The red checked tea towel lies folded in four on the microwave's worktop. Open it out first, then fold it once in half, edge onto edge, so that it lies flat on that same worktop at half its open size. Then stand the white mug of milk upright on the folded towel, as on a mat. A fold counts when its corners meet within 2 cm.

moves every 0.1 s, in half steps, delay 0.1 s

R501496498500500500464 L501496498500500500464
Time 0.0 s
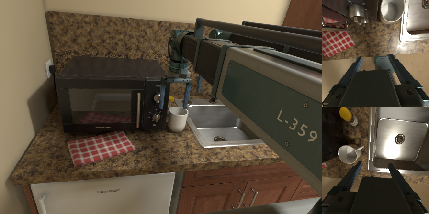C527 R563585463500600500598500520080e571522439 L519585414500600500598500519080e524522389

R495496483502510497500 L491496498502508497500
R487496459506524492500 L476496499506522492500
R475494435510536487500 L456494498510538487500
R471492418512546484500 L444492499512548484500
R468490411515552484500 L439490500518552484500
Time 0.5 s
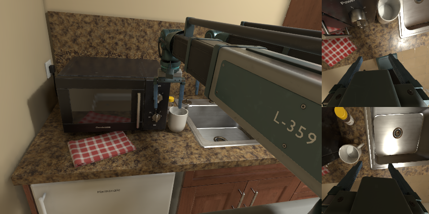C527 R559584454507600505600493500080e566522430 L512584415508600504600492499080e516522387

R467490410518554486500 L439488500520552485500
R467486410521552486500 L439486500521552486500
R468484408521552486500 L440484501523552487500
R467484410524552489500 L440482501524552489500
R468482411526552490500 L440480501526552490500
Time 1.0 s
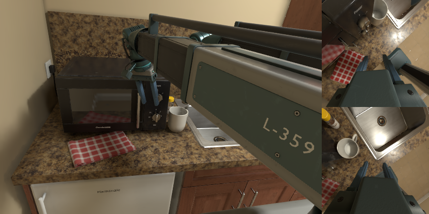C527 R550582430525596515586485451044e550522402 L496582415526595515586484451044e493522383

R468480408527550491500 L442478500530550491500
R467478410529550492500 L440476498532548492500
R472478419528544494500 L447478499528542494500
R479482437521534496500 L459480500524534496500
R490488461514522498500 L476486501515522497500
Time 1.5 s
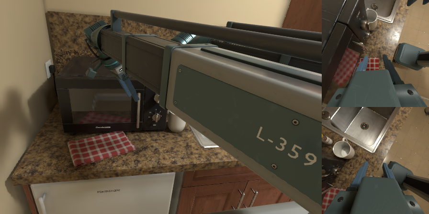C527 R542577408540588525556498417044e536522376 L480577415542588525556497417044e470522379

R498494483 L493492499
hold
hold
hold
hold
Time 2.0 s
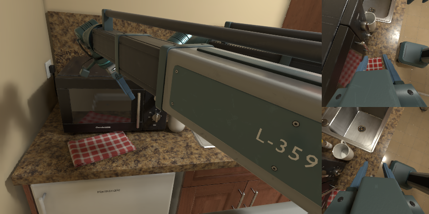C527 R541576404542587526551501414044e533522371 L478576416544586526550500414044e465522379

hold
R504496498
R505496497
L502496497
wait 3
R501500498 L501500498
R501510498e499512502 L501510498e500512500
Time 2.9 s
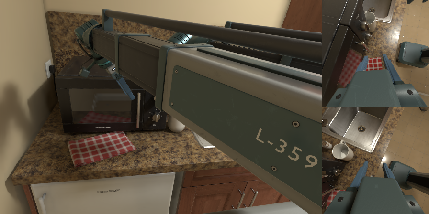C527 R541576404543587526551501414044e533522371 L478576416544586526550500414044e465522378

R501522498e499524502 L503522500e500524500
R504532498e499536502 L503532500e500536500
R504540498e502540501 L504540498e503540500
R502550497e503544502 L502550497e504544501
R501556498e506546505 L502554497e508546503
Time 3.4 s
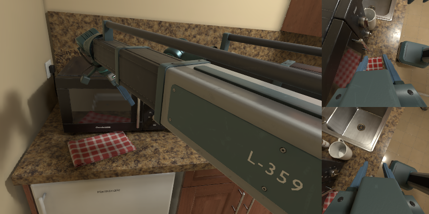C527 R541583404542587526551501414044e533529371 L478583416544586526550500414044e465529379

R503554500e503544505 L501554498e506544502
R503550500e500544503 L501550498e502544501
R502550497e499544502 L501550498e502544501
R502550497e499544502 L502550497e503544500
R501550498e499544502 L504550498e503544500
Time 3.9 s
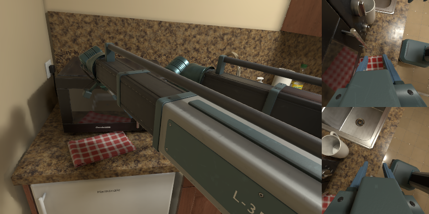C527 R541597404541588525551501414044e534541371 L477596416543587525550500414044e466541379

R501550498e499544502 L503548500e500544500
R501552498e500544503 L501550498e502544501
R504550498e500544503 L501550498e500544500
R503550500e500544503 L502550497e503544500
R501550498e500544503 L503550500e503544500
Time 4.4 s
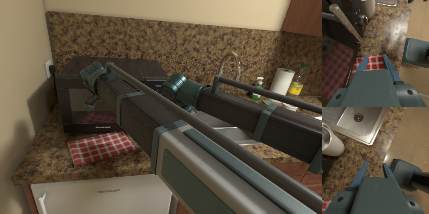C527 R541609404541588525551501414044e534554371 L478609416543587525550500414044e466554379

R501550498e499544502 L501550498e502544501
R502550497e500544500 L501550498e500544500
R504550498e500544500 L502548497e501544498
R501548498e499544502 L504546498e501544498
R501542498e494544501 L501542498e497544498
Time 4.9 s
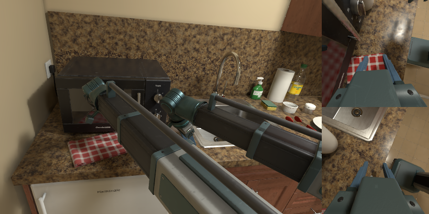C527 R541622404541588525551501414044e534566371 L478621416543587525550500414044e466566379

R501532498e493538499 L501532498e495538496
R503518500e496522499 L501518498e497522498
hold
hold
hold
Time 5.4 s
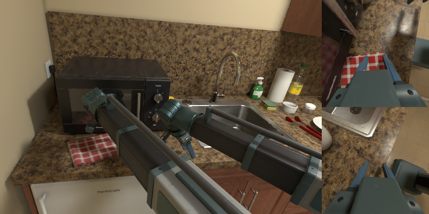C527 R541629404543587526551501414044e533574371 L478629416544586526550500414044e465574379

hold
hold
L501500498499500504500
L500502500498500506500
L500504500498500506500
L500504500497500508500
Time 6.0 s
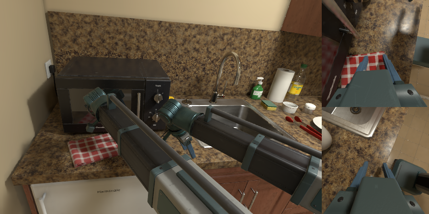C527 R541629404542587526551501414044e533574371 L477629416542587525550500414044e466574379

L500504500495500506500
R502496497 L499504502495500506500
L499504502497500508500
L500504500497500508500
L501504498497498508500
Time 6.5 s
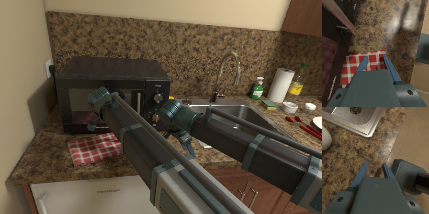C527 R541629404543587526551501414044e533574371 L477631416536591521550500414044e468574381

L498504499497498508500
L501504498497500508500
L501504498495500509500
L501504498495500509500
L501504498495500509500
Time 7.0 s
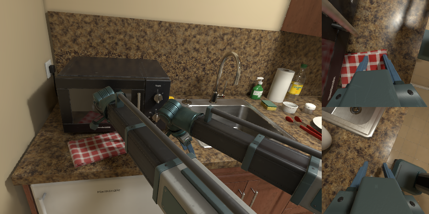C527 R541629404543587526551501414044e533574371 L476633416530594518551500414044e471574383

L501496498501500498500
hold
L501496498
hold
hold
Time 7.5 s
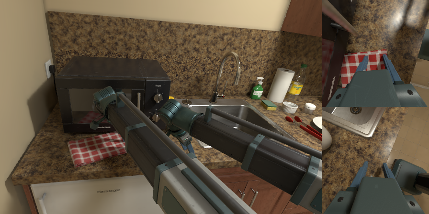C527 R541629404543587526551501414044e533574371 L476633416530594518551500414044e472574383

hold
hold
L501498498499500502500
L501500498498500506500
L503502500498500506500
L501496498500500500500
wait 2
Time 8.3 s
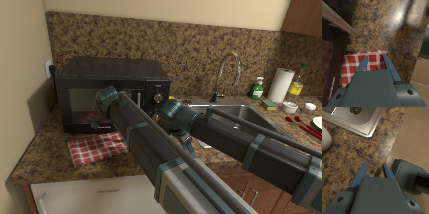C527 R541629404543587526551501414044e533574371 L476634416528595517551500414044e473574384

hold
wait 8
L501496498501500498500
hold
hold
hold
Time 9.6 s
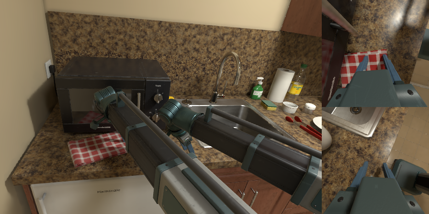C527 R541629404543587526551501414044e533574371 L476634416529594517551500414044e472574384

L501496498502500501492
hold
hold
L501496498500500500500
L501496498500500500492
hold
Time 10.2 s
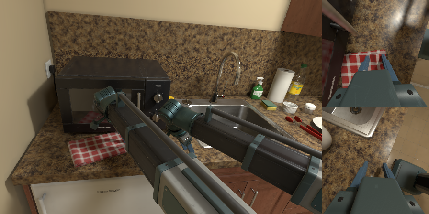C527 R541629404543587526551501414044e533574371 L476634416529594518551500414036e472574383

L503496500500500500492
hold
L504496498500500500492
hold
L501496498502500501494
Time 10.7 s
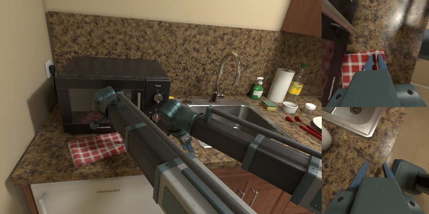C527 R541629404543587526551501414044e533574371 L476634416529594517551500414015e472574384

hold
L501496498500500500497
hold
L501496498500500500497
hold
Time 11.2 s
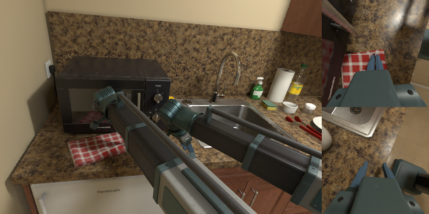C527 R541629404543587526551501414044e533574371 L476634416529594518551500414003e472574383

hold
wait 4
L498488499506500492500
L488480498511500483500
L464472497515500478500
L440468498517498478500
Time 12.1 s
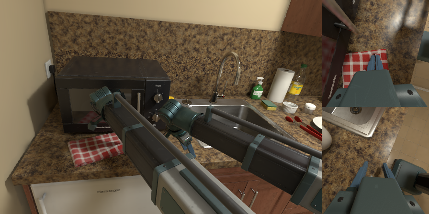C527 R541629404543587526551501414044e533574371 L475632416535591521551501414002e468574381

L420472498515498484500
L414478496513500490500
L425484494509500495500
L444488496508498496500
L471492498
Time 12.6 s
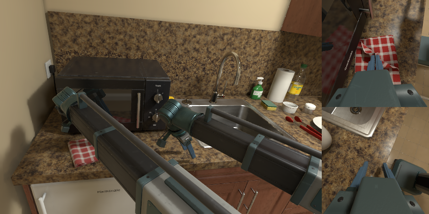C527 R541629404543587526551501414044e533574371 L455626416546582533552505415002e444574376

L492494497
hold
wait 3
L503496500500500500540
L503496500500500500540
L501496498500500500540
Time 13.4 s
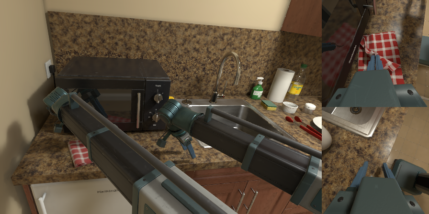C527 R541629404543587526551501414044e533574371 L451626415547581534553506415002e440574375

L501496498500500500540
L501496498500500500533
hold
hold
hold
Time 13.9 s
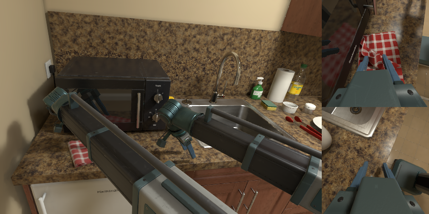C527 R541629404543587526551501414044e533574371 L451626415547581534552505415042e440574375

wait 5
L521486499504500495500
L544480499507500491500
L564490500501502496500
L576508501492502507500
L579522504486502514500
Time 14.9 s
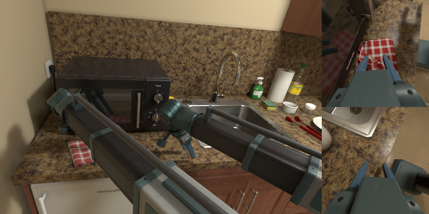C527 R541629404543587526551501414044e533574371 L459624415550579536552505415044e445574374

L574526503482502519500
L560522502484500518500
L546516500487500513500
L526506500494500508500
hold
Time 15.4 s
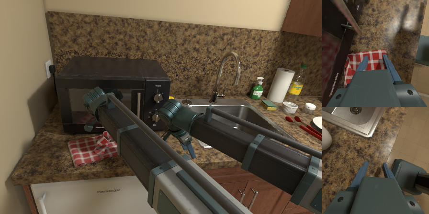C527 R541629404543587526551501414044e533574371 L476630416539589524551501414044e466574380

hold
hold
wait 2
L501500498498500503500
L500504500497500508500
L499504502497500508500
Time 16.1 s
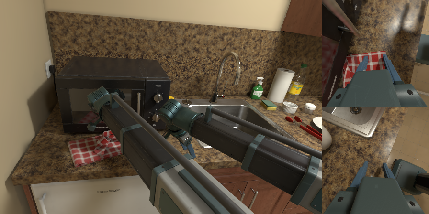C527 R541629404543587526551501414044e533574371 L477631417537590522551500414044e468574381

L498504499497500508500
L498504499494500508500
L500504500494500508500
L502504501495500509500
L501504498494500511500
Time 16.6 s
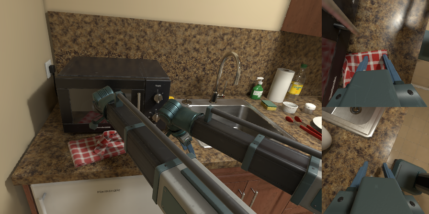C527 R541629404543587526551501414044e533574371 L476633417531593518551500414044e471574384

L501504498494500511500
L503494500502500497500
hold
L501496498502500497500
hold
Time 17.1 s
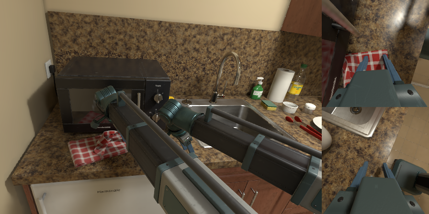C527 R541629404543587526551501414044e533574371 L476634417528594517551500414044e472574385

hold
hold
L501496498500500500492
hold
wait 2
L501496498502500501492
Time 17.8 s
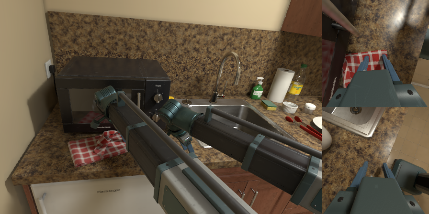C527 R541629404543587526551501414044e533574371 L476634417528594517551500414036e472574385

L503496500502500501492
L503496500500500500492
L503496500500500500492
L501496498500500500492
L501496498500500500492
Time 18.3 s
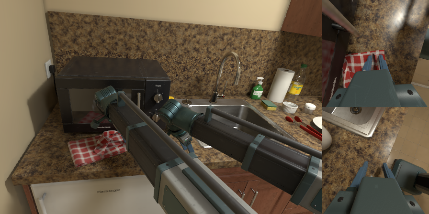C527 R541629404543587526551501414044e533574371 L476634417528594517551500414017e472574385

L501496498500500500493
L501496498500500500495
L501496498502500501497
L503496500502500501497
hold
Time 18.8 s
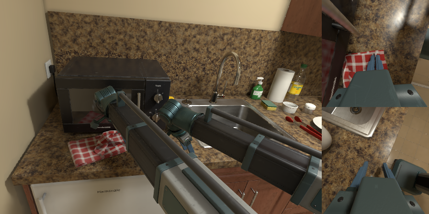C527 R541629404543587526551501414044e533574371 L476634417528594517551501414002e472574384

hold
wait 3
R498496499 L497486498511494493500
R493496499 L490476497522486485500
R480496499 L477466494529476482500
R466496501501500498500 L464462494529466482500
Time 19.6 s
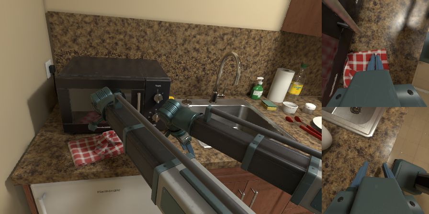C527 R540629404543587526551501414044e532574371 L475632417532591526555504417002e469574379

R448494505 L452464490521456481500
R435494507501500498500 L443470485510452477500
R430494511501500498500 L438474484503452474500
R427494511501500498500 L440476483500452472500
R424494512 L441480481497452472500
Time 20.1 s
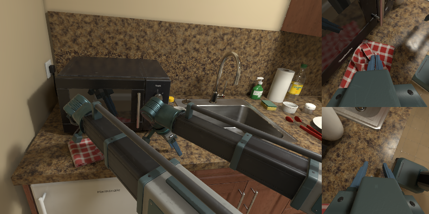C527 R526628406544586527551501414044e518574373 L461624414533579552583501445002e458574363

R423496513500500500500 L442482480497452472500
R419500518499500502500 L443484478494454472500
R417502521498500503500 L447486476492454471500
R416504523496500505500 L449490475491454470500
R415504524497500508500 L450490473491456470500
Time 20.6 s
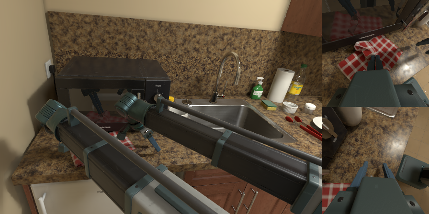C527 R504629411544586526550500414044e497574380 L445621409528573562596475485002e447574353

R413506526495500509500 L450492473491456470500
R415506527495498509500 L453492473491458470500
R430504524497498508500 L460492476493464474500
R449502516498500506500 L471494482495474481500
R474498507 L486494489496484489500
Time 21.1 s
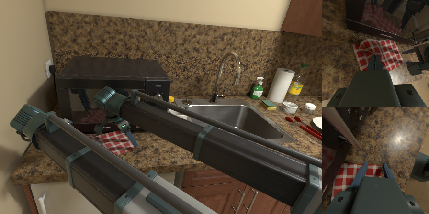C527 R481631417538590522551500414044e478574389 L432619402524571566583450524002e438574346

hold
R501496498
hold
hold
hold
hold
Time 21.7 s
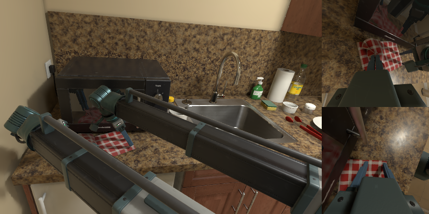C527 R477631419537590522551500414044e475574390 L430619401523571567579447530002e437574344

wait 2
R503498500499500502500
R502500501498498503500
R500502500495498506500
R500502500495498506500
R500502500495496506500
R500504500494496508500
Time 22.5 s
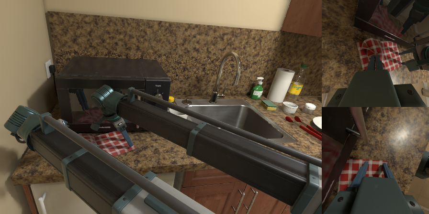C527 R477632419534592520552499414044e477574392 L430619401523571567579447530002e437574344

R500504500495498509500
R500504500495500509500
R501504498495500509500
R501504498494500511500 L501496498
R501494498501500498500
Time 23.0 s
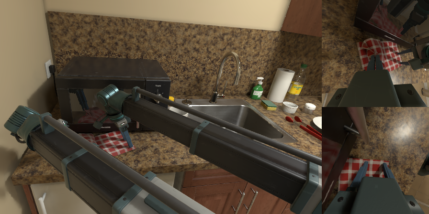C527 R477634419527595516553499415044e480574394 L430619401523571567579447530002e437574344

hold
hold
L504494498
hold
hold
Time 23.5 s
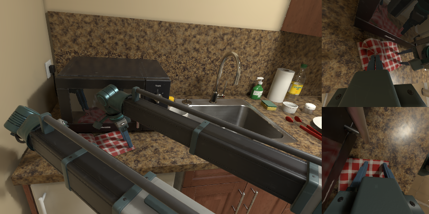C527 R477634419527595516553499415044e480574394 L430619401523571566579447530002e437574344

hold
R503496500500500500492
hold
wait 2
R502496497500500500492
hold
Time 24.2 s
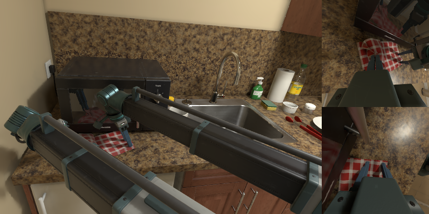C527 R477634419527595516553499415030e480574394 L430619401523571566579447530002e437574344

R501496498500500500492
hold
R503496500500500500492
hold
R503496500500500500495
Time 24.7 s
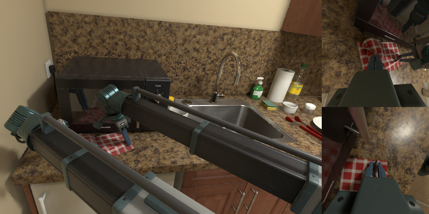C527 R477634419527595516553499415013e480574394 L430619401523571566579447530002e437574344

hold
R501496498500500500497
hold
hold
hold
R505486494507500491497 L502486497505498497500
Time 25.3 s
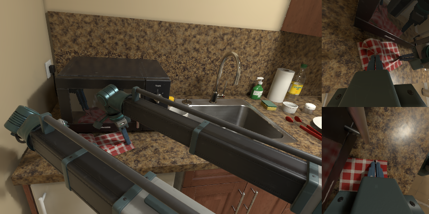C527 R477634419528595516553499415002e480574394 L430619401523571566579447530002e437574344

R509476489518500481500 L501476496511496496500
R512462482527498473500 L501466493518494494500
R517450478532498469500 L502456491522490492500
R518440474538496471500 L500450490524488489500
R520434472543496475500 L500444490526490487500
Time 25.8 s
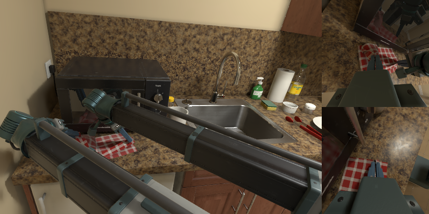C527 R479626416545582535555505416002e473574383 L430613400522560577574438527002e437574339

R521430471543494481500 L500440490527490488500
R521428471545492485500 L500438490529488490500
R522426472546490490500 L501438493527486488500
R526426477545488495500 L498438493527486486500
R531426486547486499500 L495438496525486481500
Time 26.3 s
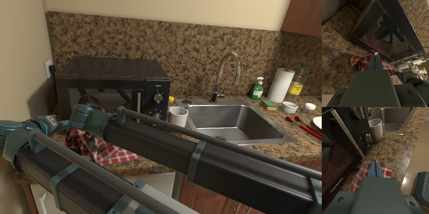C527 R484609408551554566562530428002e474574358 L429598398518537591564425518002e440574329

R536424493546486503500 L493438499525486479500
R543424504546486506500 L490438503524484473500
R546424513544484509500 L488440506522484469500
R550424524544482512500 L485442509520484465500
R554424532543482514500 L482444514520484462500
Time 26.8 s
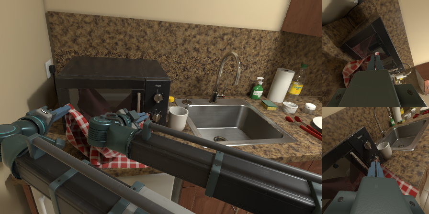C527 R494590409538525589568558455002e491574344 L426584399511514598542410508002e442574325

R559426539540482517500 L480444515521486461500
R559428544538482517500 L479446517521488458500
R560430550538480517500 L479448524521490458500
R558434556535480517500 L475450534521492461500
R552446569526484513500 L473458550517496465500
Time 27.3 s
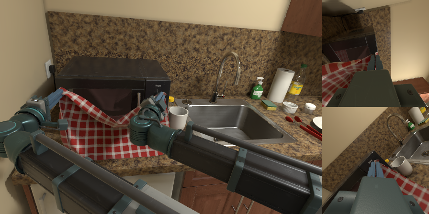C527 R509572421521496598562578490002e515574347 L419571404501494600505400494003e441574328

R545462579518490506500 L473468560514498470500
R534476573510496503500 L476480560509500476500
R525486555 L483486548504502485500
R513490528503500500500 L493490525502500494500
R507494508 L501494506501500498500
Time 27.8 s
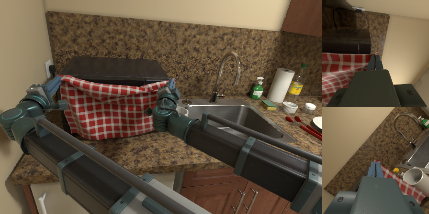C527 R518566439515486598558581503002e528574361 L413566418498485599483403485003e436574341

hold
hold
hold
hold
L504494498
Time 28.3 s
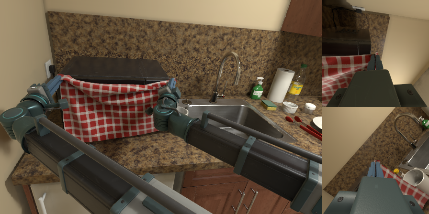C527 R518566440515485598559581503002e529574363 L413566419498485599483403485003e435574342

L505494497
hold
hold
hold
hold
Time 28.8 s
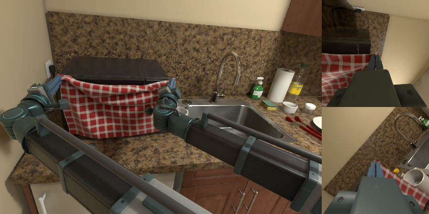C527 R518566439515485598559581503002e528574363 L413565418498485599483403485003e436574342

hold
hold
hold
hold
hold
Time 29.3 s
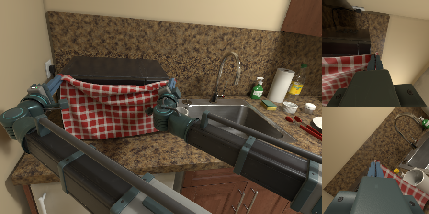C527 R518566439515485598559581503002e528574363 L413565418498485599483403485003e436574342

hold
hold
hold
hold
hold
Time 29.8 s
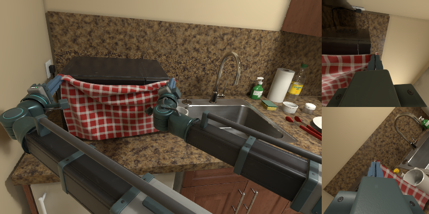C527 R518566439515485598559581503002e528574363 L413565418498485599483403485003e436574342

hold
hold
hold
hold
hold
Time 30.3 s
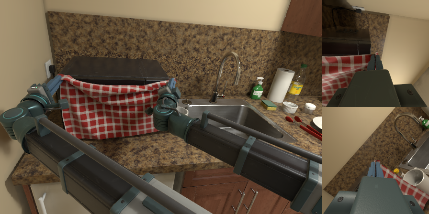C527 R518566439515485598559581503002e528574363 L413565418498485599483403485003e436574342

hold
hold
hold
hold
hold
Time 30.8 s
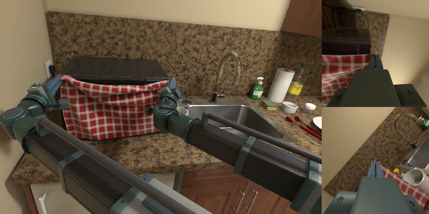C527 R518566439515485598559581503002e528574363 L413565418498485599483403485003e436574342

hold
hold
hold
hold
R502504497496500505500 L502502497496494505500
R501512496494500508500 L502512497493486512500
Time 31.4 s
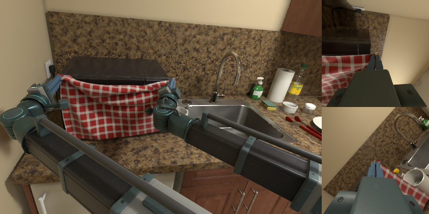C527 R518566439515486598558581503002e528574363 L413566418498485599483403485003e436574342

R501520493491498511500 L504520495488480516500
R500526490489496514500 L505526491485478516500
R503536480485492519500 L506534479480482515500
R506542469481488521500 L508542471477486510500
R510544462480484522500 L510544462478492503500
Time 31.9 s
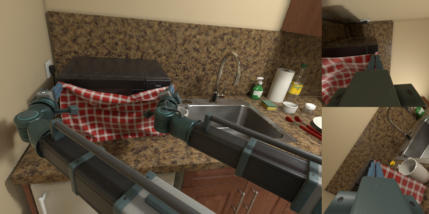C527 R518574436512498599548588496002e529574360 L414573416483497598498400497003e445574340

R511546457480482522500 L511546457477498500500
R511548450478482521500 L510548452477500497500
R512550446475482521500 L512550446477500494500
R513552442475484519500 L514552440474500494500
R513552439472486516500 L516552438474500494500
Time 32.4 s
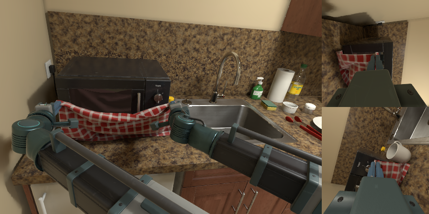C527 R520587424494519598531594484002e542574349 L416586403481518596496402518002e449574330

R514552437472488513500 L514552437474500494500
R515552436471490510500 L515552436474500494500
R514554434471492505500 L515554436472500496500
R514554434470496502500 L515554436471500495500
R514554434470498499500 L515554436471500495500
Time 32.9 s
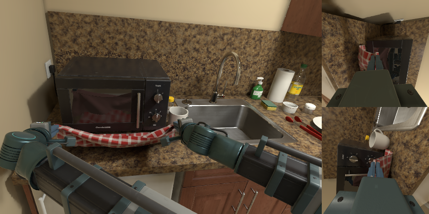C527 R523601407483542589526589463002e554574338 L420601387482542589492409541002e453574319

R515554436470500496500 L514554434471500495500
R515554433469500494500 L517554434469500494500
R515554433469500494500 L515554433469500494500
R515554433467500494500 L515552433467500494500
R516552431467500494500 L516550431467500494500
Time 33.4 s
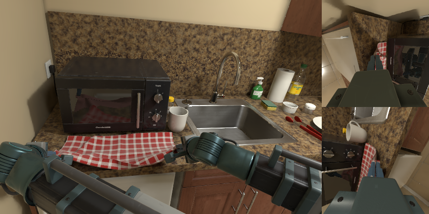C527 R527615390485565575529575441002e557574330 L423615369485565575487424564002e455574311

R516550431465500493500 L516548431467500494500
R515548433465500493500 L515546433465500493500
R513544439464500494500 L514544437465500493500
R514540444464500494500 L512538443465500493500
R511530457471500495500 L509530456471500495500
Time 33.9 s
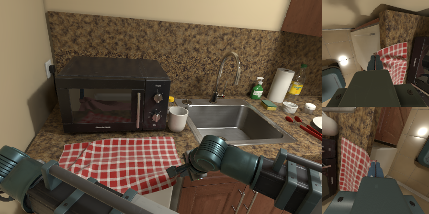C527 R530628372490586551533551421002e558574327 L427628351490585551483448583003e456574308

R508518471478500495500 L508520471478500495500
R505510484 L505508484487500497500
R502502494496500499500
L503498500
hold
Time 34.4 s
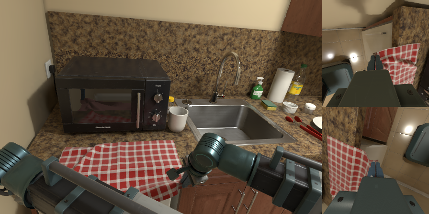C527 R531632367492592539534539415002e557574329 L428632346493592539481460590003e455574310

R503498500
hold
R503498500
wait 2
R503486505513500503500 L500484503513500503500
R503470510528502504500 L501468508528502507500
R501454511540506504500 L500450513541500510500
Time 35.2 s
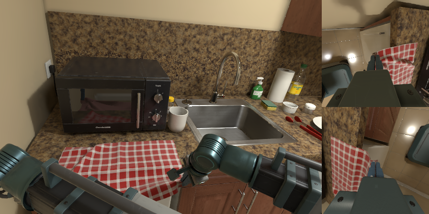C527 R531630368491589545534545417002e558574328 L427630347491589545482454587003e456574309

R500438516547508504500 L498436519548500510500
R501426521550508504500 L498426522551500510500
R500420523552508503500 L497418523551500510500
R499412524551510500500 L497410526551500510500
R499406527552510495500 L497404526550500511500
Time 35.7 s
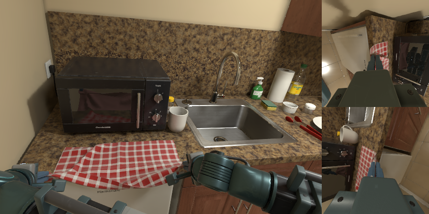C527 R531613373494562578527577442002e558574315 L426613352485561578488421560002e460574296

R499400527552510493500 L497400526550500511500
R499396527551510490500 L497394526551502510500
R497394526551512487500 L497392526551502510500
R499392524551512484500 L499390524549500509500
R500390523549512483500 L500390523548500510500
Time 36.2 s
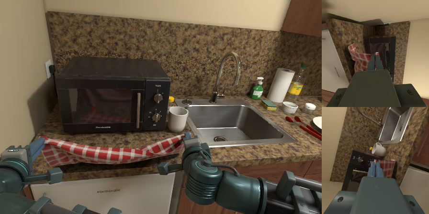C527 R529588380505521598531593479002e551574310 L425587359481520596496402520002e461574291

R502396517545512482500 L500394516547500509500
R504428498530510488500 L502426497532500508500
R508470481 L508470481513500503500
R508528481487496507500 L508528483487500497500
R506578492464490513500 L505576494465500493500
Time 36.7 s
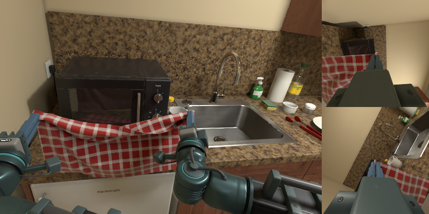C527 R529572379513495599539592500002e545574310 L425571358481495598501400495002e462574291

R503602502455490515500 L502600504453500491500
R499606507452490515500 L499606507451500491500
R498606512449490516500 L498606512449500490500
R499602520449490516500 L498602519449500490500
R495594539452490515500 L495592539453500491500
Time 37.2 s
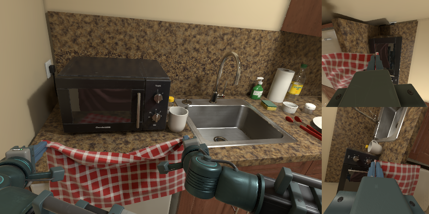C527 R529598381501537593527589464002e551574313 L425597360482536591493407536002e461574294

R490580558456490516500 L490580558458500492500
R486560578465490515500 L488560577467500494500
R485542590473492514500 L485542590475500496500
R484534594477494510500 L484534594478500495500
R484534594478496503500 L484534594478500495500
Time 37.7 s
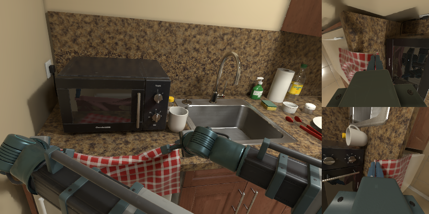C527 R525615400488565575521576438002e554574336 L421615380485564575488423563002e453574317

R484534594476498499500 L484534594477500497500
R484538592474500497500 L485536593475500496500
R484544587467500494500 L486544588467500494500
R486548578461500492500 L486548578461500492500
R490542561462500493500 L490540561464500494500
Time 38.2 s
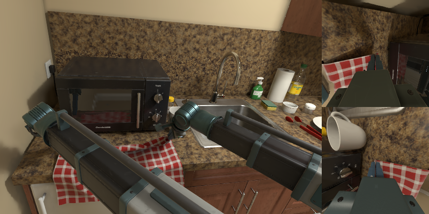C527 R520626425489582556523556421002e546574368 L416626404489582556485443581003e444574349

R495528539471500495500 L495528539471500495500
R499512517484500498500 L499512517484500498500
hold
R504496498 L502496497500500500500
hold
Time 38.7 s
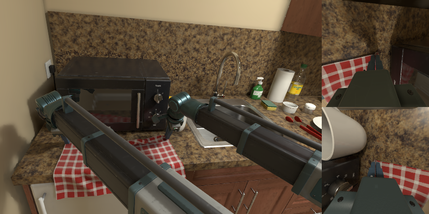C527 R519632433492591540525541412002e540574388 L415632412492591541483459589003e438574369

hold
hold
hold
R500496500
hold
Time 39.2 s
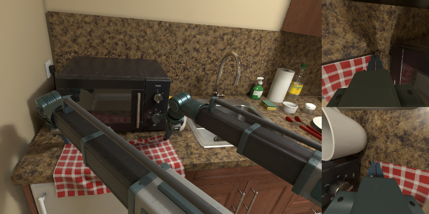C527 R519632433492591540525541412002e541574388 L415632412492591541483459589003e438574369

R501496498
hold
hold
hold
hold
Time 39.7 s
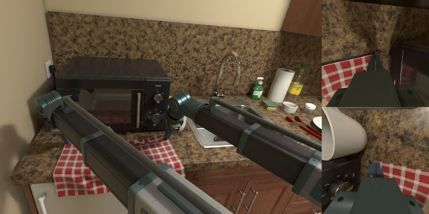C527 R519632433492591540525541412002e540574388 L414632412492591541483459589003e438574369

R501496498
hold
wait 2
R501496498500500500538 L503496500500500500537
hold
hold
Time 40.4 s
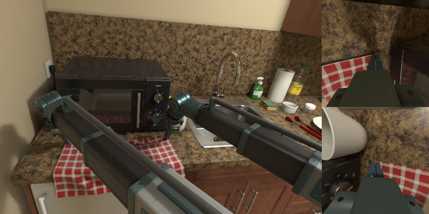C527 R519632433492591540525541412002e540574388 L414632412492591541483459589003e438574369

hold
R504496498
hold
hold
hold
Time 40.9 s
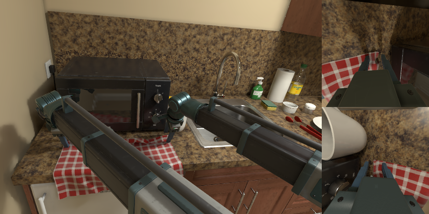C527 R519632433492591540525541412040e540574388 L415632412492591541483459589039e438574369

hold
hold
hold
hold
hold
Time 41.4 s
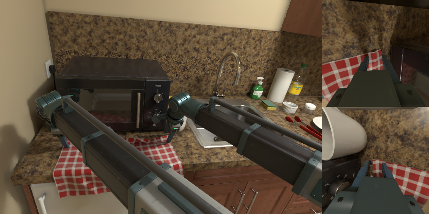C527 R519632433492591540525541412040e540574388 L415632412492591540483459589039e438574369

hold
hold
hold
hold
hold
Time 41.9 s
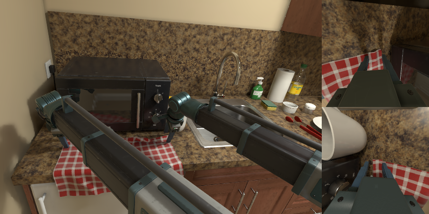C527 R519632433492591540525541412040e540574388 L415632412492591540483459589039e438574369

R503494500501500498500 L501494498500500503500
R502488497509502495500 L502486497507498511500
R501478496520504491500 L502476497515496520500
R503470492526504480500 L505468491518494529500
R506466489526506470500 L504466485511492537500
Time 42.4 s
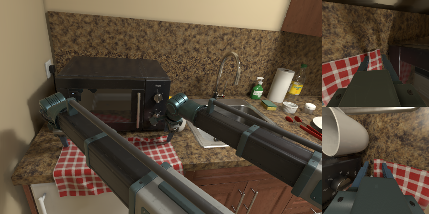C527 R519629432498587549526548416040e538574385 L414629412483587546485451586040e442574366

R506474479516506464500 L510472472499492540500
R508482471503506461500 L512480459485492539500
R510492465491504460500 L512490446474490533500
R512498459481504462500 L514496440466490527500
R514504453472504468500 L515502436461490517500
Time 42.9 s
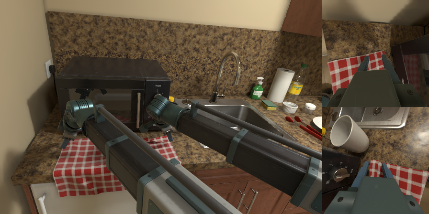C527 R520625426528580552538540417040e523574376 L417625402452580535495458590040e462574360

R516508451466506475500 L515506436457490509500
R517516450463506486500 L514514440458490498500
R514520450461508497500 L514520444461490485500
R514520457466506504500 L513520454469492481500
R512514466474504507500 L512514466479494481500
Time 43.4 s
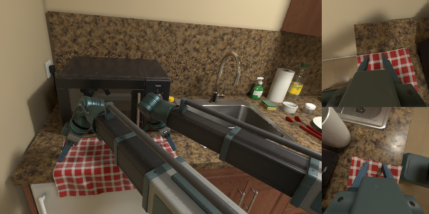C527 R524629413542587524538507408040e516574381 L420629386451587500488493599040e468574365

R508506481485504506500 L508506481
R503500492 L503500492497498495500
L502496497498500499500
hold
L501496498
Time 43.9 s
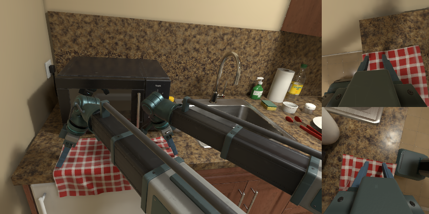C527 R525631410540590515536499407040e519574383 L421631383457590493486500599040e464574367

R502500494500500503500 L501498496502500497500
R502502491499502507500 L502502491502498494500
R502504488498504509500 L502502488501498493500
R502504488498504509500 L502502491502498491500
R502504488498502509500 L502504491502498491500
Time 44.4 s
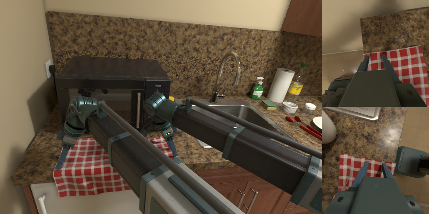C527 R525632408536592513534500406040e521574383 L421632382461592494485500599040e462574366

R503504490498502509500 L502504491502500491500
R502504494497502510500 L501504493502500491500
R502506497496500512500 L502504497503500490500
R501504498496500512500 L503504500502500488500
R501504498496500512500 L503504500502500488500
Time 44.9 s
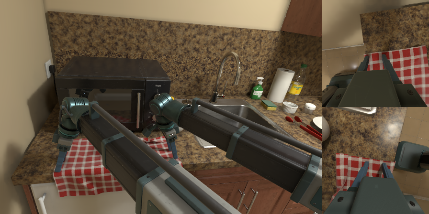C527 R525634407528596510533501406040e525574383 L421634380470595496484499599040e458574364

R501496498500500500500 L501496498500500500500
L501494498499500507500
hold
hold
hold
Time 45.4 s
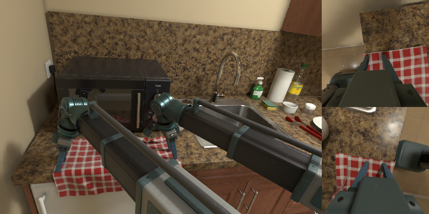C527 R525635407527596510533500406040e526574383 L421634380470595496484500599040e457574364

hold
hold
L501498498500500497500
L503500500501500496500
L503500500501500496500
L501496498500500500500
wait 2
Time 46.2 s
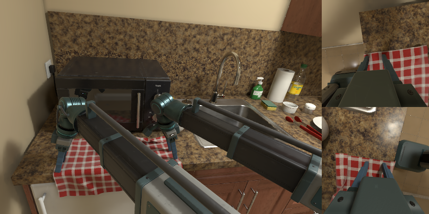C527 R525634407527596510533500406040e526574383 L421635380472596495484500599040e456574364

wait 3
R501498498500500500492 L503496500500500500492
hold
hold
L501496498502500501492
R503498500500500500492
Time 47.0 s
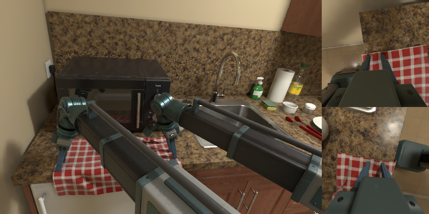C527 R525635407527596510533500406033e526574383 L421635380472596495484500599027e456574364

L501496498500500500492
R501498498500500500492
L503496500500500500492
R501498498500500500493
L501496498500500500496
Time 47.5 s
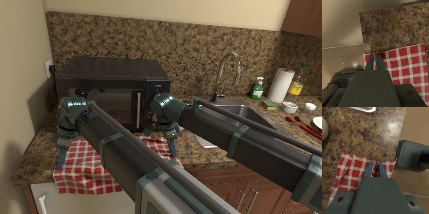C527 R525635407527596509533500406011e526574383 L421635380472596495484500599011e456574364

R503498500500500500496
L501496498500500500497
R503498500502500501497
hold
hold
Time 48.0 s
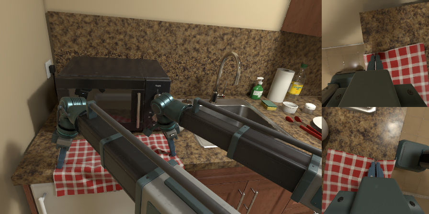C527 R525635406526596510533500406002e526574383 L421635380472596495484500599002e456574364

hold
hold
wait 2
R501490498509500489500 L502488501503500512500
R501480498518502481500 L500478503503500525500
R502468497530502478500 L500468503507500533500
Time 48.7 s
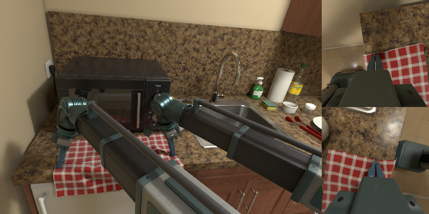C527 R525634407529595512533502406002e525574382 L421634381469595496484499599002e458574364

R505460497539502480500 L501460506511502537500
R505456497544500486500 L499454504517502536500
R502456497545496495500 L499452504521504535500
R502456497546494503500 L499454504525506530500
R505454497545494510500 L499454504527506524500
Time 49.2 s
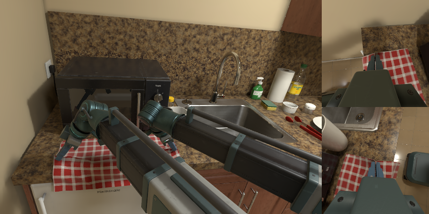C527 R525625406542581542534529411002e519574365 L420625382441580507488483598002e473574358

R505454497544492515500 L500454503529508521500
R505454494542490518500 L502452501532508520500
R505452491541490520500 L501450498536510519500
R504448488541488522500 L501446496539514515500
R504442485538488520500 L502442491541516512500
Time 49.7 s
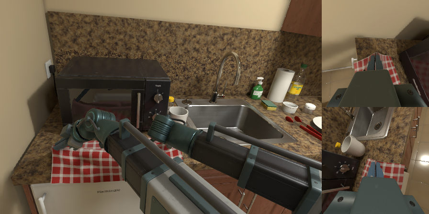C527 R526614405527563573533565432002e530574346 L419614383429563531500456590002e481574344

R506440482536490516500 L506440487542516508500
R505442481531494509500 L505442484541516507500
R505444481528496504500 L505442481537518504500
R505448481524498499500 L505446481534518502500
R508452481522500497500 L506452479531516499500
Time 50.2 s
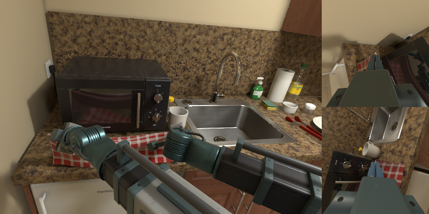C527 R526600401515540590529586457002e539574332 L420600380432540561516427566002e482574324

R506456482520500498500 L506456482530514498500
R507458478520500498500 L507456478531516494500
R508456473518500496500 L508454473532520492500
R511458460518500496500 L511456463532524489500
R513464442515500497500 L514460444529526482500
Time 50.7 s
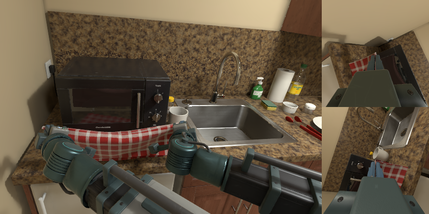C527 R527589395515523596531591474002e541574324 L421589373443523579521411541002e478574310

R517482434507498501500 L515478436521526476500
R514516440493496509500 L514512440505524471500
R512548459478494515500 L511546460488522467500
R506572482466490517500 L505570484475518467500
R500582503461488517500 L502582504465512470500
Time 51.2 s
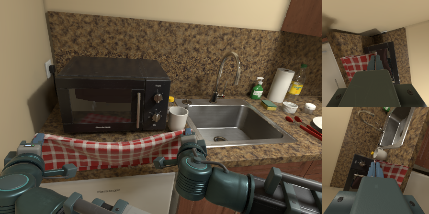C527 R530589380511524597527593474002e547574312 L424589359467523591507404527002e469574294

R499584517457490519500 L499584517461510475500
R495578535459490519500 L495576535463508479500
R491564559464488520500 L490562558467504484500
R486546578471490518500 L486548578473502489500
R485532590478492515500 L485532590479500494500
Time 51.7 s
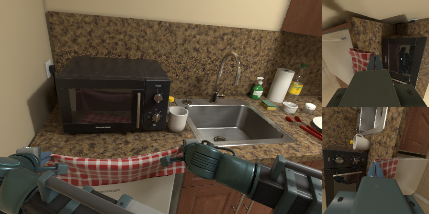C527 R529610388495556583517582445002e554574324 L422609366483555582490417554002e457574305

R482526593481494511500 L484526594484500498500
R485526593482496506500 L485526593484500498500
R485530590479498501500 L485530590480500497500
R486536588474498497500 L483534589475500496500
R487542584469500494500 L484540584471500495500
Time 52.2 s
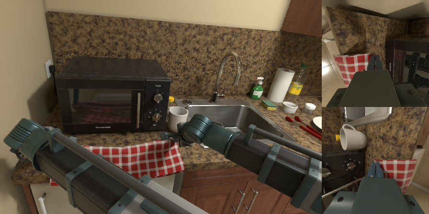C527 R524619412487571570514571431002e551574352 L418618391486570570486429569002e447574333

R488548577463500491500 L488548577464500494500
R490544561462500493500 L492544562462500493500
R494534543467500494500 L494534543467500494500
R499520524477500497500 L497518523475500496500
R501506508488500498500 L501506508
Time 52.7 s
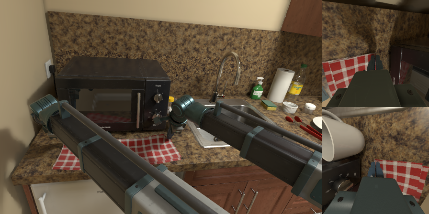C527 R520631431492589545518546413002e542574384 L414630410491589546483454587002e439574364

R503498500
hold
hold
R501496498500500500524 L500496500500500500524
hold
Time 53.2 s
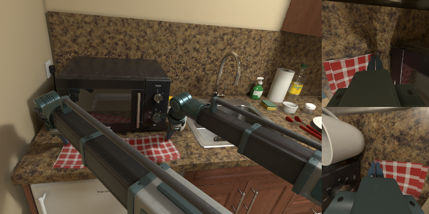C527 R520632432492591540518541411002e542574388 L414632411492591541482458589002e438574368

hold
hold
hold
hold
hold
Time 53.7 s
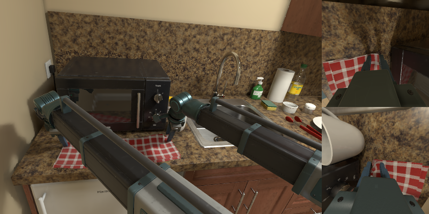C527 R520632432492591540518541411026e541574388 L413632411492591541482459589026e437574368

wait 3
R503494500 L504492498
R503484500e499488502 L504482498e501488498
R501470498e500474500 L501470498e500474500
R502456497e500462497 L501456498e500462500
R502446497e501456496 L501444498e501456496
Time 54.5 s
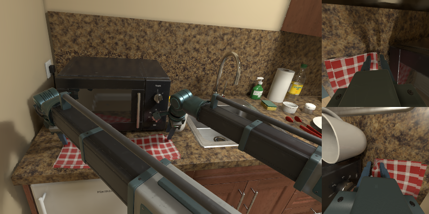C527 R520628432492591540518541411026e541572388 L413628411492591541482459589026e437572368

R503436500e502454491 L504434498e503454490
R503438500e501456493 L502436497e502456491
R501442498e500456497 L501442498e501456498
R501442498e500456500 L503442500e500456500
R501442498e500456500 L503442500e500456500
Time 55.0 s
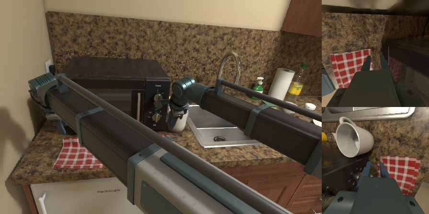C527 R520615432492591542518542411026e542559387 L413615411492590542483457589026e438559367

R504442498e501456498 L502440497e501456498
R503442500e500456500 L501442498e501456498
R503444500e500456500 L503442500e500456500
R501450498e498456503 L503448500e500456503
R502460497e498462506 L504460498e499462507
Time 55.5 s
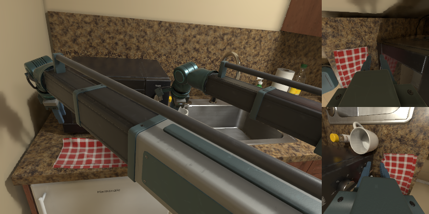C527 R520603433492591541518542411026e542547387 L414602411492590542483457589026e438547367

L501476498
L501492498
R503498500
hold
hold
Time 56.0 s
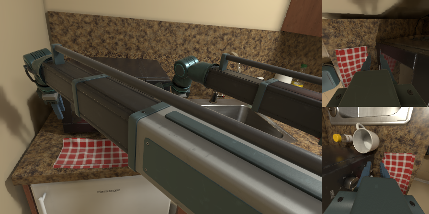C527 R520599433492591540518541410026e541542388 L413599411492591541482459589026e437542368

R514502508494488495506 L513502462493508502500
R526508518487474487500 L521508422485516503500
R536512529482462484500 L529512390478524505500
R542512534479456481500 L532512372473530504500
R545512536478452483500 L534512364472532503500
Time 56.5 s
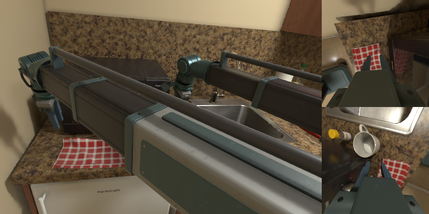C527 R526602437494595529540529413032e544542396 L418602394494595530496470595026e440542360

R547510534476452486500 L534510364470532502500
R548506536474450487500 L534508361470532502500
R545504536476452489500 L533504365473532499500
R538500530481460492500 L528500387477528497500
R528498520484468495500 L523498416481520498500
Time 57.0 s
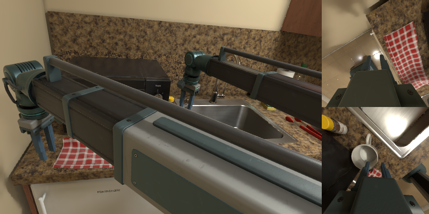C527 R537604447499600506576505436032e550542419 L426604359499600507525493597026e447542340

R518498509491482498500 L513498454488512498500
R508496503 L505496484
R501496498500500500500
R501496498
hold
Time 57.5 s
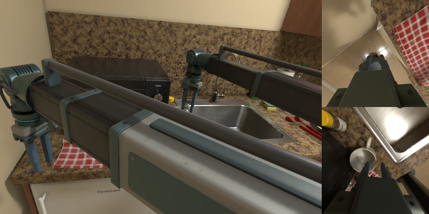C527 R540605449500600500583500444032e552542427 L428605350500600500532500595026e449542335

hold
R501502498 L501500498
R501514498e499518502 L501514498e500518500
R501532498e499534502 L501532498e500534500
R503544500e500544500 L503544500e503544500
R504546498e500546500 L504546498e503546500
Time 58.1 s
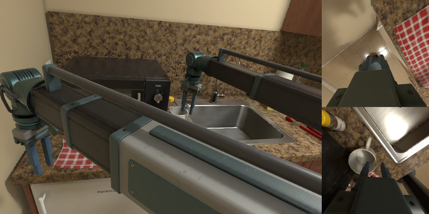C527 R540608449500600500583500444032e552545427 L428608350500600500532500595026e449545335

R502542497e500544500 L504540498e501544498
R502528497e499532502 L502528497e500532500
R501510498 L501510498
hold
hold
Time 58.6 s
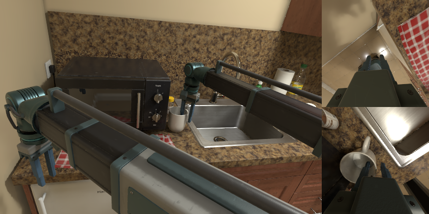C527 R540618449500600500583500444032e552555427 L428618350500600500532500595026e449555335

hold
R503498500500500500492
hold
hold
R501496498500500500492
hold
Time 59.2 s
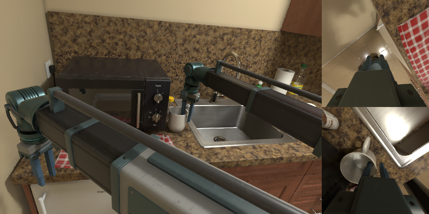C527 R540618450500600500583500444024e552555427 L428618350500600500532500595026e449555335

R502496497500500500492
hold
R501496498500500500497
hold
R501498498500500500497
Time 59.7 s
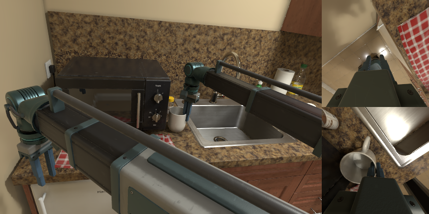C527 R540618449500600500583500444005e552555427 L428618350500600500532500595026e449555335

hold
R504498498
hold
hold
R503496500
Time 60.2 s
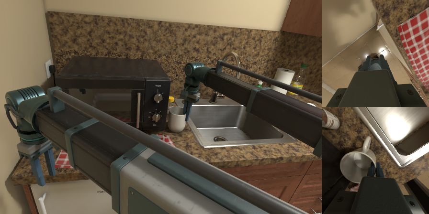C527 R540617449499600501583501444004e553555427 L428618350500600500532500595026e449555335

R503486500e496488505 L501486498e501488498
R503470500e498472503 L501470498e501472498
R501456498e499460502 L502456497e501460498
R502452497e502460497 L504456495e501460498
R502464497e504472498 L504466498e502472501
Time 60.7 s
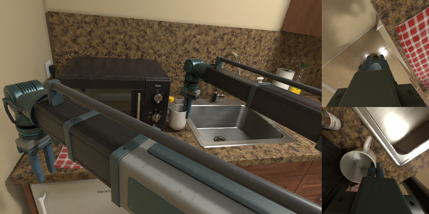C527 R540613450501600499583499444004e552550427 L428613350500600500532500595026e449550335

Re504488498 Le502488501
hold
R501496498503500502500 L501500498
hold
hold
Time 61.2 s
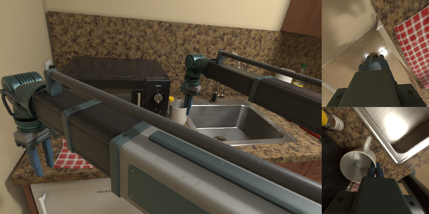C527 R540609450500600500583500444004e552546427 L428609351500600500532500595026e449546335

R510494475
R517494450
R523494426
R524494415
R524494409499500502500
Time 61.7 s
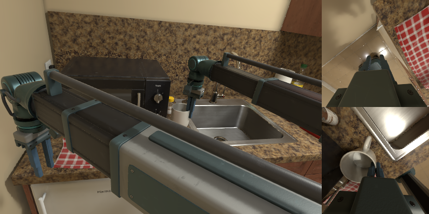C527 R542609440500600501583500444004e555546418 L428609350500600500532500595026e449546335

R518494410
R498494412
R475494416
R449494432
R430494450
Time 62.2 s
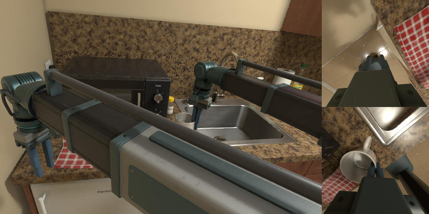C527 R543609417500600500583500444004e557546396 L428609350500600500532500595026e449546335

R420496462
R415494468
R414494470
R414494473
R415494476
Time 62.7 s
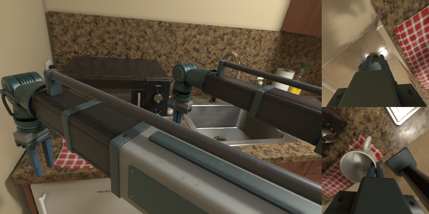C527 R522609407500600500583500444004e539546388 L428609351500600500532500595026e449546335

R415494478
R414494480
R411494483
R411494483
R416494484
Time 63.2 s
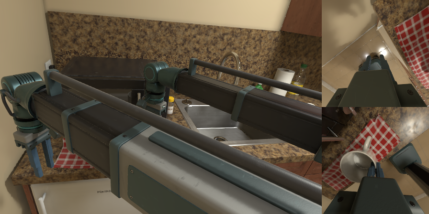C527 R498609401500600500583500444004e517546384 L428609350500600500532500595026e449546335

R430494485
R447494489
R474494494
hold
hold
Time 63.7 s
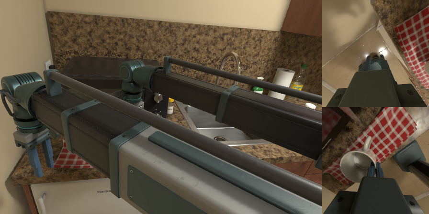C527 R481609398500600500583500444004e501546383 L428609350500600500532500595026e449546335

hold
R501504498e497512500 L502506497e500512500
R501520498e497526500 L502522497e500526500
R501532498e497538500 L501536498e500538500
R504532498e497538500 L501534498e500538500
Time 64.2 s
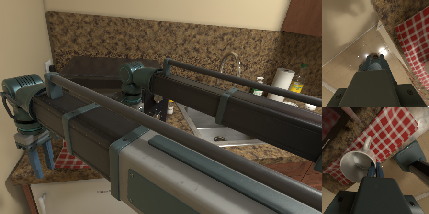C527 R481612398500600500583500444004e501549383 L428612350500600500532500595026e449549335

R504520498e497526500 L503522500e500526500
Re497512500 L504506498e500512500
Le500502500
hold
hold
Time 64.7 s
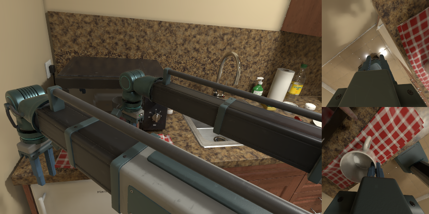C527 R481617398499600500583501444004e502554383 L428617350500600500532500595026e449554335

hold
R501498498498500499526
hold
hold
hold
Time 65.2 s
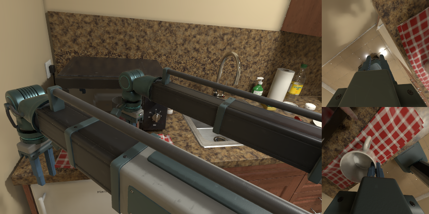C527 R481617398499600500583500444004e501554383 L428617350500600500532500595026e449554335

hold
hold
hold
hold
hold
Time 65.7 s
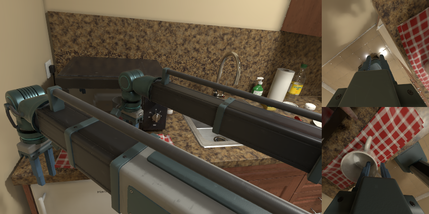C527 R481617398500600499583500444030e501554383 L428617350500600500532500595026e449554335

hold
R503492500 L501492498
R503480500e500484497 L501480498e500484500
R501462498e500468497 L501462498e500468500
R502448497e500456497 L504448498e501456498
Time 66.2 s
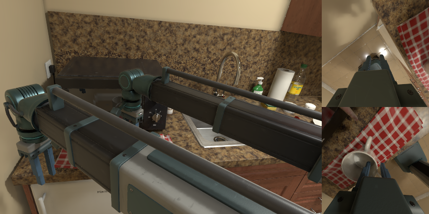C527 R481616399500600499583500444030e501553383 L428616350500600500532500595026e449553335

R502444497e500454497 L504442498e501454498
R504446498e500454497 L503446500e500454500
R503456500e498460499 L501456498e500460500
R501474498e498478499 L501474498e500478500
hold
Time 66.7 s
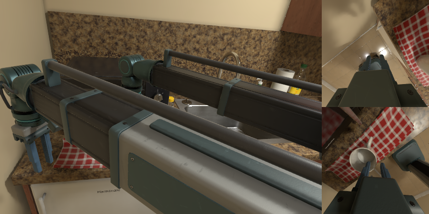C527 R481604398500600499583500444030e501541383 L428604350500600500532500595026e449541335

hold
hold
hold
R525496481
R545496462502500501500
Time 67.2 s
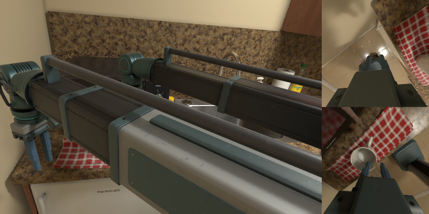C527 R481603398500600499583500444030e501540383 L428603350500600500532500595026e449540335

R564496446
R573496438
R578496434501500498500
R577496436
R564496446
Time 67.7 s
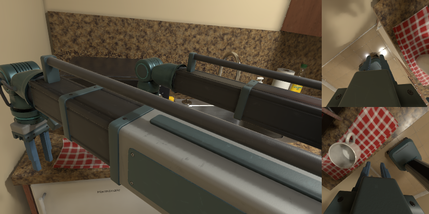C527 R497603385500600500583501444030e517540369 L428603350500600500532500595026e449540335

R548496459
R526498477
hold
hold
hold
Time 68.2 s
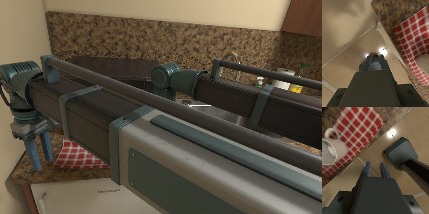C527 R507603376500600501583500444030e527540360 L428603350500600500532500595026e449540335

hold
hold
hold
hold
hold
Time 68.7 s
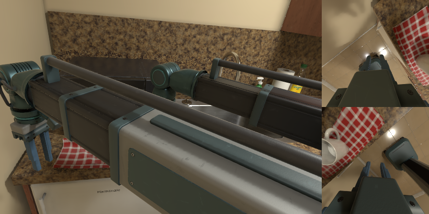C527 R507603376500600500583500444030e527540361 L428603350500600500532500595026e449540335

hold
hold
hold
hold
hold
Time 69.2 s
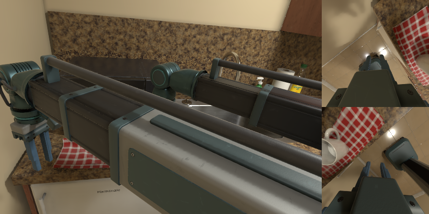C527 R507603376500600500583500444030e527540361 L428603350500600500532500595026e449540335

hold
hold
hold
hold
hold
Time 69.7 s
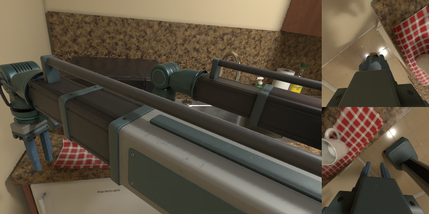C527 R507603376500600500583500444030e527540361 L428603350500600500532500595026e449540335

done
